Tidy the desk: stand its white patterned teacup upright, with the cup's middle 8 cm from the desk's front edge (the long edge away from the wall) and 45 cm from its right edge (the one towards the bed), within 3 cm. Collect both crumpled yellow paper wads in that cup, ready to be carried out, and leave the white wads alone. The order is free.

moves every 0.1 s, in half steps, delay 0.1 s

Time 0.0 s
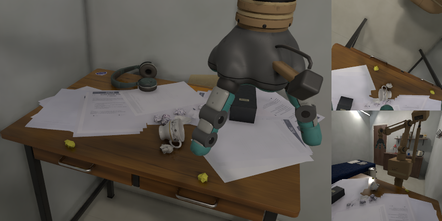C529 R524556337500600500406500534133t500420620i569540620m431540620e434468290

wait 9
R499500503
R498506520t500504500i497498500m503498500
R496512542501498502500t500507500i494497500m506497500
R494522568501496504500t500510500i491495500m509495500
R491528590502496506500t500511499i491495499m509495499
R492534603502496506500t500511499i491495499m509495499
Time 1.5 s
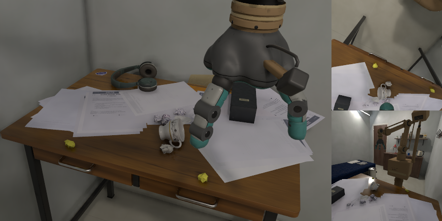C529 R523559345499600500405499532126t500426620i564537620m436537620e438467292

R492536605500496506500t500511499i491495499m509495499
R490538603502496506500t500511500i491495500m509495500
R488538604502496506500t500511500i490494500m510494500
R488536604502496506500t500512500i490494500m510494500
R488534604502496506500t500512500i490494500m510494500
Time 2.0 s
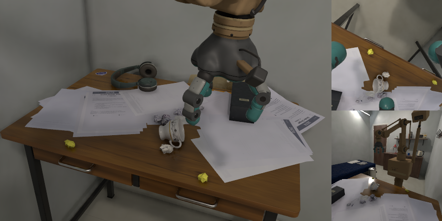C529 R521568371494600500404494529096t500443619i551529620m449529620e454468306

R489534606502496506500t500503500i497498500m503498500
R489536606502494506500t500509499i488493498m512493498
R490538605502494506500t500501500i498499500m502499500
R490538603504496505500
R492534603504496505500t500499500i501500500m499500500
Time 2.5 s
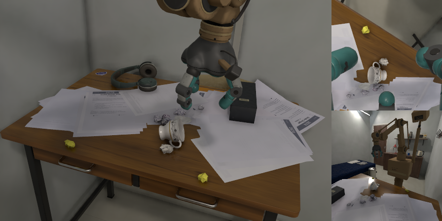C529 R517578398489599500404489525070t500454619i539523619m461523619e466475324

R492532603502496506500
R494532602502496506500t500501500
R494534602502496506500
R493538600502496506500
R488546600502496506500
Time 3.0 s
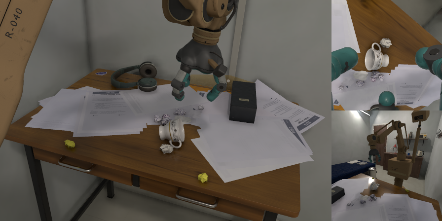C529 R515587424484599501403485521072t500454619i540523619m460523619e473487343

R488558591502496506500
R489566578504496505500
R491566554503496503500
R490560533501496504500
R492546513
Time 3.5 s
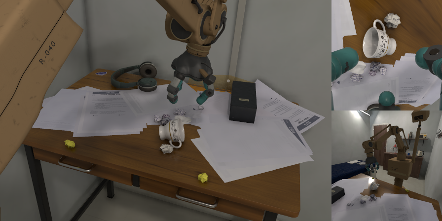C529 R512602446480598501404480517071t500454619i540523619m460523619e477504360

R495532504
R497516499
hold
hold
hold
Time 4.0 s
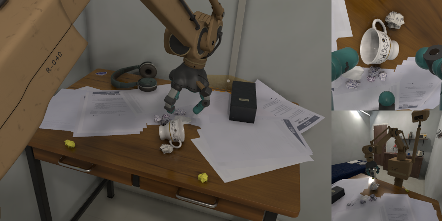C529 R511609448479598501404479516071t500454619i540523619m460523619e478509363

hold
R493514509
R486530520501500502500
R477548531
R475558532
R476560528502500499500
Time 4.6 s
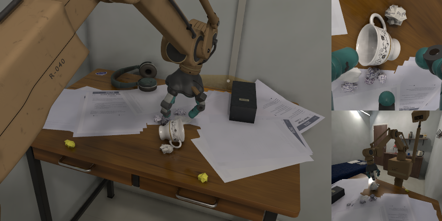C529 R507616452478598501404478516071t500454619i540523619m460523619e478514366

R479556518
R484548510
R489540506
R494530502
R496520499
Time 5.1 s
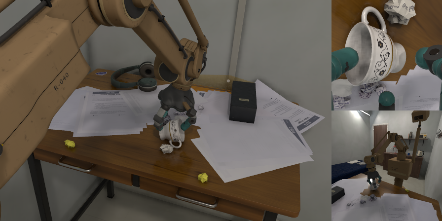C529 R503629456478598502404478516071t500454619i540523619m460523619e478523372

R497510499
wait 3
R500498500
hold
R500498500
hold
hold
Rt500503497i497498497m503498497
Rt500505496i495497496m505497496
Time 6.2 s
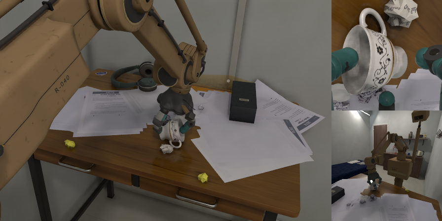C529 R503631456478598502404478516071t500454619i540523619m460523619e478525373

Rt500505496i495497496
Rt500505496i496498496m504498496
Rt500504496i496498496m504498496
Rt500504496i496498496m504498496
Rt500504496i496498496m504498496
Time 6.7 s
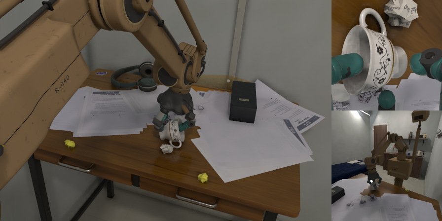C529 R503631456478598502404478516056t500462613i533519613m466519613e478525373

Rt500505497i496497497m504497497
Rt500505498i496497498m505497498
Rt500505499i496497499
Rt500505500i496498500m504498500
Rt500505500i496497500m505497500
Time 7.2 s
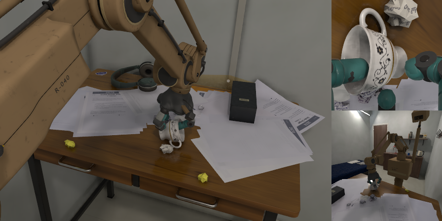C529 R503631456478598502404478516043t500468609i528516610m472516610e478525373

Rt500505500i496497500
Rt500505500i495497500m505497500
Rt500505500i495497500m505497500
Rt500505500i495497500m505497500
Rt500505500i495497500m505497500
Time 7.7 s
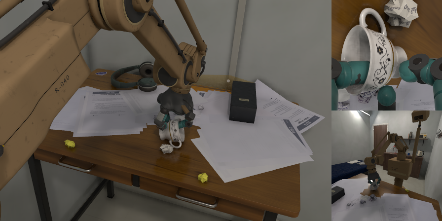C529 R503631456478598502404478516030t500475610i522513610m478513610e478525373

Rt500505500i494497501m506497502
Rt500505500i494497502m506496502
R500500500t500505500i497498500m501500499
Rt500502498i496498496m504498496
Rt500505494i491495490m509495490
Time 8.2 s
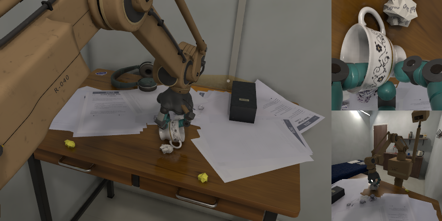C529 R503631456478598502404478516019t500481611i518510612m482510612e478525373

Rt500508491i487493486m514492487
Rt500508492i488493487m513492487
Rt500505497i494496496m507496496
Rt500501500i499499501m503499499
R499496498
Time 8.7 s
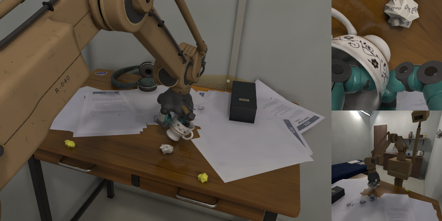C529 R503631456478598502404478516004t500486606i510506605m491505605e478525373

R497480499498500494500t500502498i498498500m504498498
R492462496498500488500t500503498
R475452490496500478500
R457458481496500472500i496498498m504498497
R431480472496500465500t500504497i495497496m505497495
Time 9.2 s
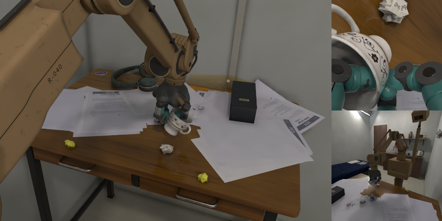C529 R500624455489599500402489516003t500485607i509505606m491505607e474519371

R411504464495500462500t500505496i494496494m507496493
R399518459495500462500t500505495i493496493m507496492
R401524459494500464500t500508495i491495492m509495491
R422534466493500468500
R445544477495500474500t500508495i491495491m509495490
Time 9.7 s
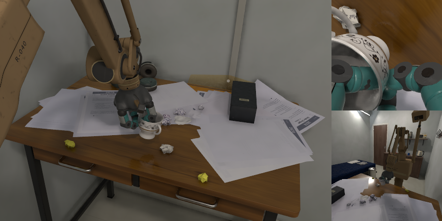C529 R478627445520598497403520516002t500486607i509505607m491505608e456508370

R473544490496500482500t500509494i490494489m510494489
R490532495499500490500m510494488
R499516498499500496500i489494488
R499506498i489494487
R500500500
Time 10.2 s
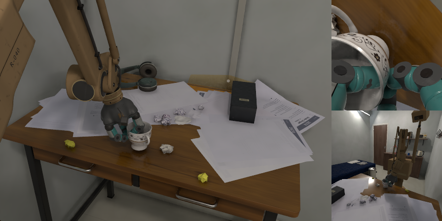C529 R473635443531595495406532516001t500487609i508505608m492505609e450513374

hold
hold
R500502500
R500506500
R500508500
R502508499i489494485
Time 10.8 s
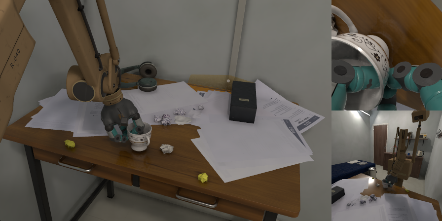C529 R473636443531595495406531516001t500487609i508505608m492505609e450514375

R501508497
R499510498
R499508498
R500498500
R500498500
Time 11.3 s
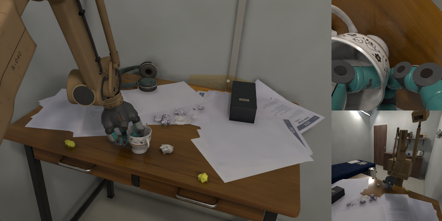C529 R473638443531595495406532516001t500487609i508505608m492505609e450516375

hold
Rt500508494i488493485
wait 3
R500500500t500504497i494497493m505497494
R502502499t500499500i500500499m501500500
Ri501500500m499500500
R500500500t500499500
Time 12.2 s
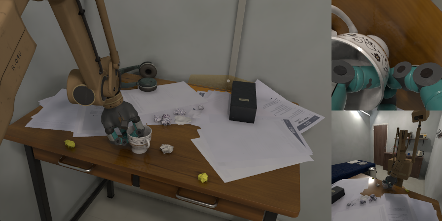C529 R473638443531595495406532516002t500486609i509505608m491505609e450516375

R500498500t500499500i500500501m499500500
R500498500t500498500i501500501m499501501
R500496500t500494500i504502502m496502502
R498492501t500489500i511506502m489507502
R498488501t500487500i513507499m488507499
R497482499t500488500i513508499m487507499
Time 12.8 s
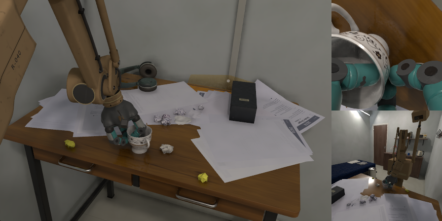C529 R473637443531595495406532516016t500478609i514508610m486508611e450515375

R498472501t500489501i512507499m488507499
R494458500t500489504i512507502m488507502
R477446500501500504500t500489506i511507505m489507504
R456440496501500510500t500493505
R430456495503502516500t500497502m495503503
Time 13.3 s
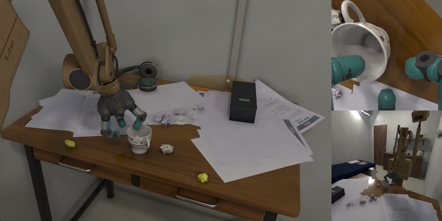C529 R469627443529595495406530516052t500462613i530518612m470518612e449509372

R411478495504502522500
R401490495504502524500t500501499
R400492493505502526500
R404498493504502524500
R411504495504500522500
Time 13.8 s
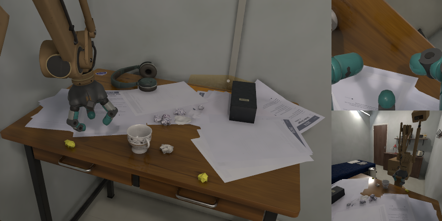C529 R446622442511599498402511518057t500461614i534519614m466519614e442502366

R425514497502500516500
R442520497502500512500
R461522499
R478518497
R489510498
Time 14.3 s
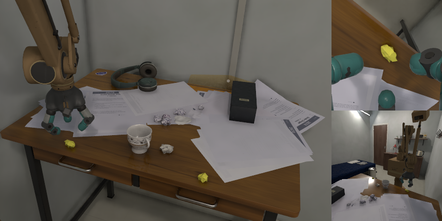C529 R431626441501600500402501518057t500461614i534519614m466519614e437503367

hold
R500500500
hold
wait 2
R499516504t500503497i497499497m503499497
R497532510t500502499i498499499m502499499
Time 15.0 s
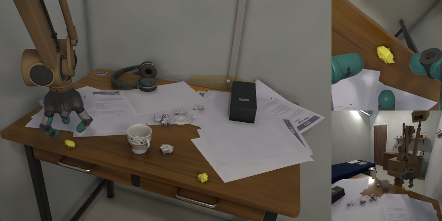C529 R430627441500600500402500518057t500461614i534519614m466519614e436504368

R496548512501500502500t500506498i493496497m507496497
R496552512t500502498i498499498m502499498
R496548508t500502498i497498498m503498498
R497540503t500505497i493496496m507496496
R497530499t500501499i499500499m501500499
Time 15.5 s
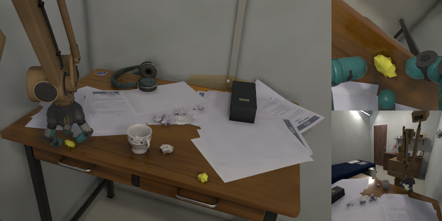C529 R429639443499600500402499518047t500465610i529517611m471517611e436513374

R499522498t500499500i502501500m498501500
hold
hold
hold
hold
R502500499t500502500i499499500m501499500
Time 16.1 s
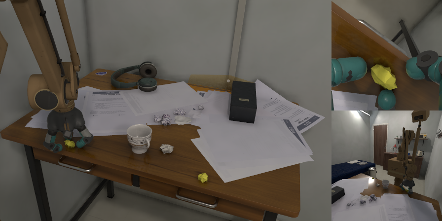C529 R429643443499600500402500518049t500465610i530517610m470517610e435516376

R502502499t500505499i496498499m504498499
hold
Rt500505500i495497500m504498500
Rt500505500i496497500m504497500
Rt500505500i496498500m504498500
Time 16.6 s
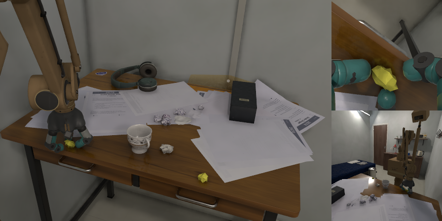C529 R429643443499600500402500518040t500470609i526515610m473515610e435516376

Rt500505500i495497500m505497500
Rt500505500i495497500m505497500
Rt500505500m505497500
Rt500505500i495497501m505497500
Rt500505500i494497503m506497502
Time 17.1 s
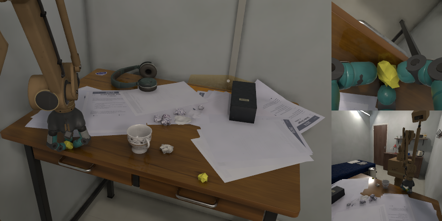C529 R429643443499600500402500518026t500478610i521512610m479512610e435516376

Rt500501499i498499498m502499498
R502498499t500502497i495497494m504498495
R504484501t500504495i493496490m507496491
R510460499t500503497i494496493m505497494
R525436498t500502498i496498495m503498497
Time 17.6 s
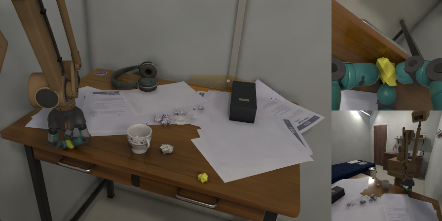C529 R429641443499600500402500518022t500479609i519511610m482511609e436515375

R542424498
R561426500i496497496
R576434499t500503498i495497496m504498497
R590452498
R601468496t500504497i494496495m505497496
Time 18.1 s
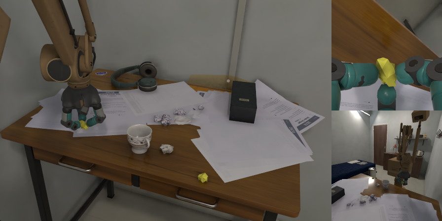C529 R443623443499600500402499518022t500479609i519511609m481511609e442503368

R607486496
R607496496t500503498m504498497
R602502494t500502499i496497497m503498498
R595504494
R579512495
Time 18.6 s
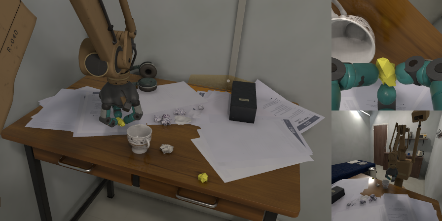C529 R470621442499600500402499518022t500479609i519511609m481511609e455501365

R559520500i496497496
R537522502
R521520499
R508512499499500498500
R502504499
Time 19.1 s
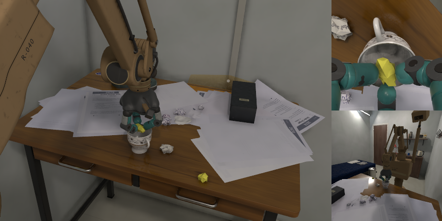C529 R482626442499600500402499518022t500479609i519511609m482511609e462505367

hold
hold
R498500501t500501499i498498498m501499499
R498502501t500500499i499500500m501500500
Rt500499500i501500500m499500500
R499498498t500499500
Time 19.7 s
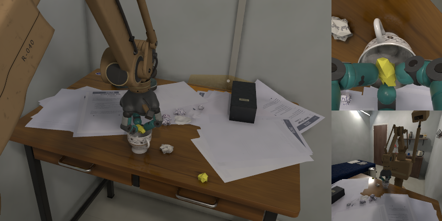C529 R482626442500600500402500518022t500479609i519511609m481511609e462506367

R499496498t500498501i502501500m498501500
R500494500t500496500i503502500m496502500
R501492502t500493500i506504500m493504500
R500490500t500490500i509505500m491505500
R504476494t500488503i510506503m490506503
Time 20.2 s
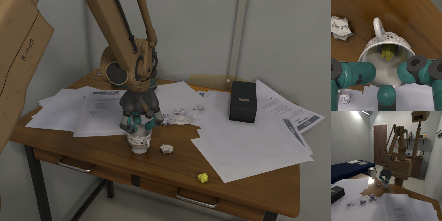C529 R482625442500600500402500518029t500475609i522512609m479512609e462506367

R514464486t500489505i510506505m490506505
R543472466
R570492446
R589506433t500498501
R592510429
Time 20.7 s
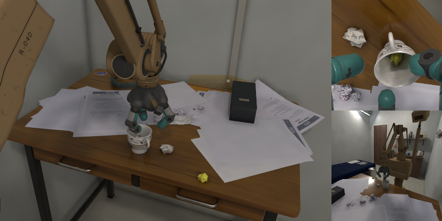C529 R490620436500600500402500518056t500462614i533519614m467519613e465501362

R591508428
R592508429
R591508432
R586510436500502500500
R572514445
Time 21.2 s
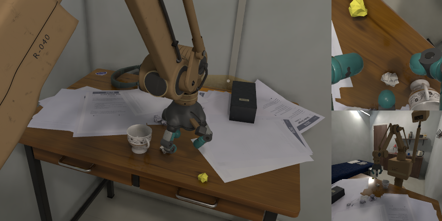C529 R513623418500600500402500518057t500461614i534519614m466519614e477499355

R558518454
R540516469499500498500
R526514478
R513508489
hold
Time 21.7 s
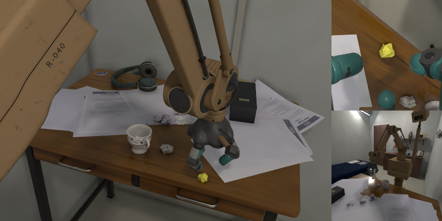C529 R527627408500600500402500519057t500461614i534519614m466519614e485501352

hold
hold
R493514505t500503497i498499497m502499497
R491530510t500505496i496498496m504498496
R489544512
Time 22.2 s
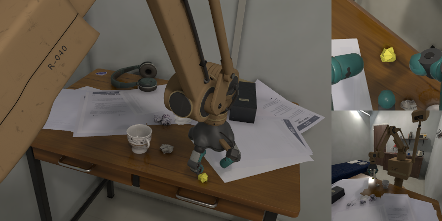C529 R527629408500600500402500519055t500462613i533519613m467519613e486502353

R491550510t500505498i496498498m504498498
R493548505t500501499i498499499m502499499
R496540501t500503498i496498498m504498498
R498528501t500501500i498499500m502499500
R498520501t500502499i498499499m502499499
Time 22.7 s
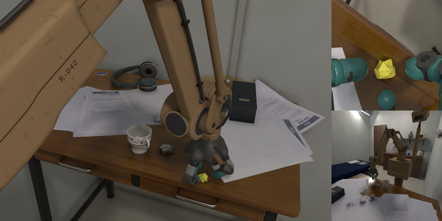C529 R525641410500600500402500519045t500467609i528516610m472516609e488511358

Rt500503499i496498498m504498498
Rt500501500i499500500m500500501
Rt500500501m500500501
R500500500
Ri501501501
hold
Rt500504500i497498500m503498500
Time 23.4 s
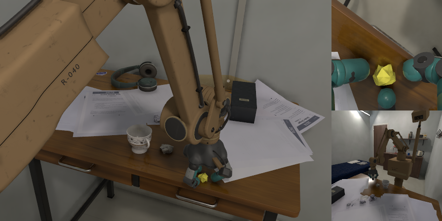C529 R525643410500600500402500519042t500468610i527516610m473516610e489513359

R499502498t500505500i496497500m505497500
Rt500505500
Rt500505500i495497500m505497500
R500500500t500505500i495497500m505497500
Rt500505500m505497500
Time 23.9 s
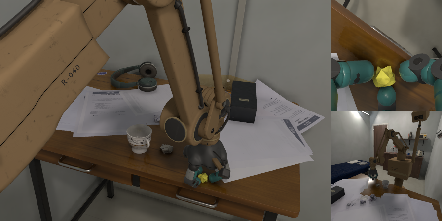C529 R525643410500600500402500519031t500474610i523513610m478513610e489513359

Rt500505500i495497501m506497502
Rt500505500i494497503m506496502
Rt500505500i494497502m506496501
Rt500506500i494496500m506497499
Rt500502498i496498496m503498497
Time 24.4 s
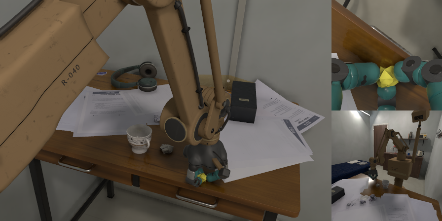C529 R525643410500600500402500519018t500480611i517510613m484509613e489513359

Rt500503495i494496492m505497493
Rt500505494i491495490m508495491
Ri492495491
R500496500t500504497m507496494
R495482504
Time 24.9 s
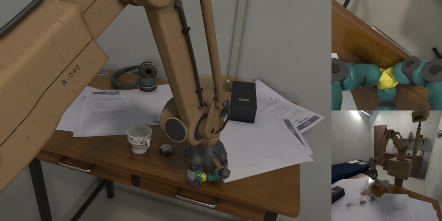C529 R525643410500600500402500519016t500481609i516510611m484509611e489513359

R491462510
R476438517
R464422525
R449422535
R439436543
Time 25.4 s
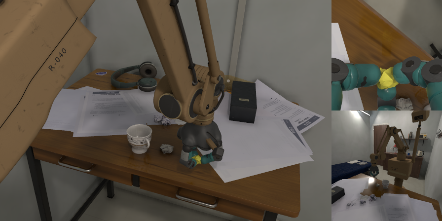C529 R519630414500600500402500519017t500481609i517510611m484509611e484505357

R427456551
R421472558500500500500
R416488562
R414498564
R416504562
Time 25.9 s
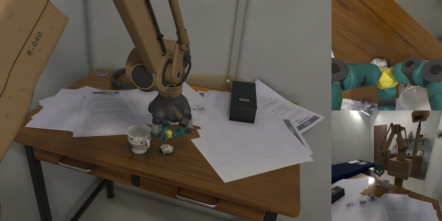C529 R500621428500600500402500519017t500481609i517510611m484509611e471499358

R420504556
R433510545
R447518536
R466524525
R482522515
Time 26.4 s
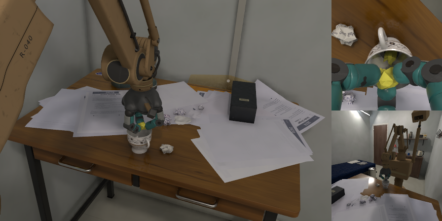C529 R482624440500600500402500519017t500481609i517510611m484509611e462503365

R494512506
hold
hold
hold
R502500499t500502499i496497496m504498497
Rt500501500i499500500m501500500
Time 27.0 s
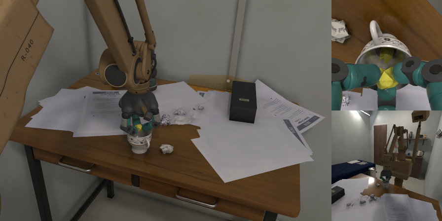C529 R481627442500600500402500519017t500481609i517510611m484509611e462506367

Rt500499500i501500499m499500499
R500498500i501501498m499501497
R500496500t500499499i501501498m499501497
R502496499t500498499i502501498m498501498
R502494499t500495500i505503499m495503499
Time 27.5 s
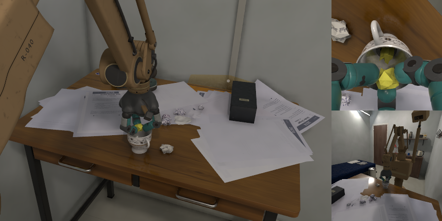C529 R481626442500600500402500519020t500479609i518511610m483510610e462506367

R500488500t500490500i508505499m491505499
R498474501t500489501i509505500m490506500
R499456496t500488502i510506502m489506502
R494434483t500488505i511506505m489506505
R488420466t500488508i511506508m489506508
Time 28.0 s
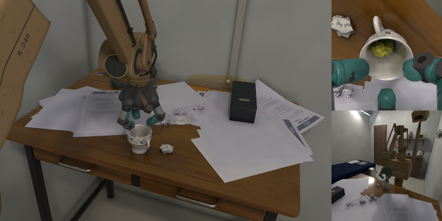C529 R481620441500600500402500519044t500467610i528516610m472516610e461503365

R481420445t500490508i509505507m490506508
R477432434i507504506
R478446438
R481458447
R487472462
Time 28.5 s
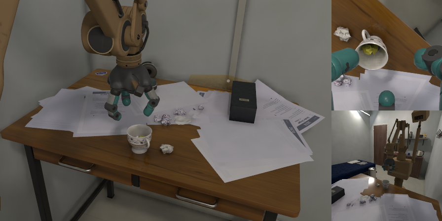C529 R476602427500600500402500519069t500455619i539522619m461522618e457487350

R491482474
R495492487
hold
hold
hold
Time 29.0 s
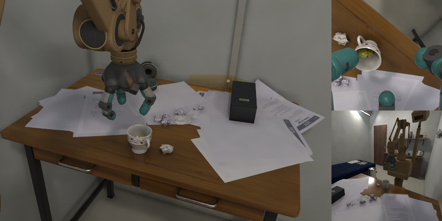C529 R475599423500600500402500519070t500455619i539523619m461522618e455482344

hold
R500498500
hold
hold
hold
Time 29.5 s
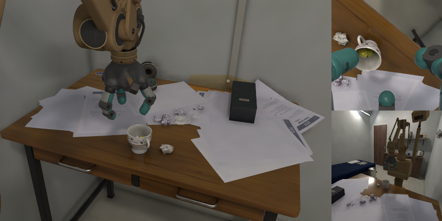C529 R475599423500600500402500519070t500455619i539523619m461522618e455482344

hold
hold
hold
hold
hold
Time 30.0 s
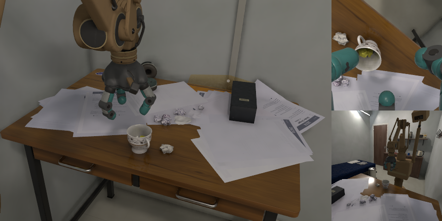C529 R475599423500600500402500519070t500455619i539523619m461522618e455482344

done
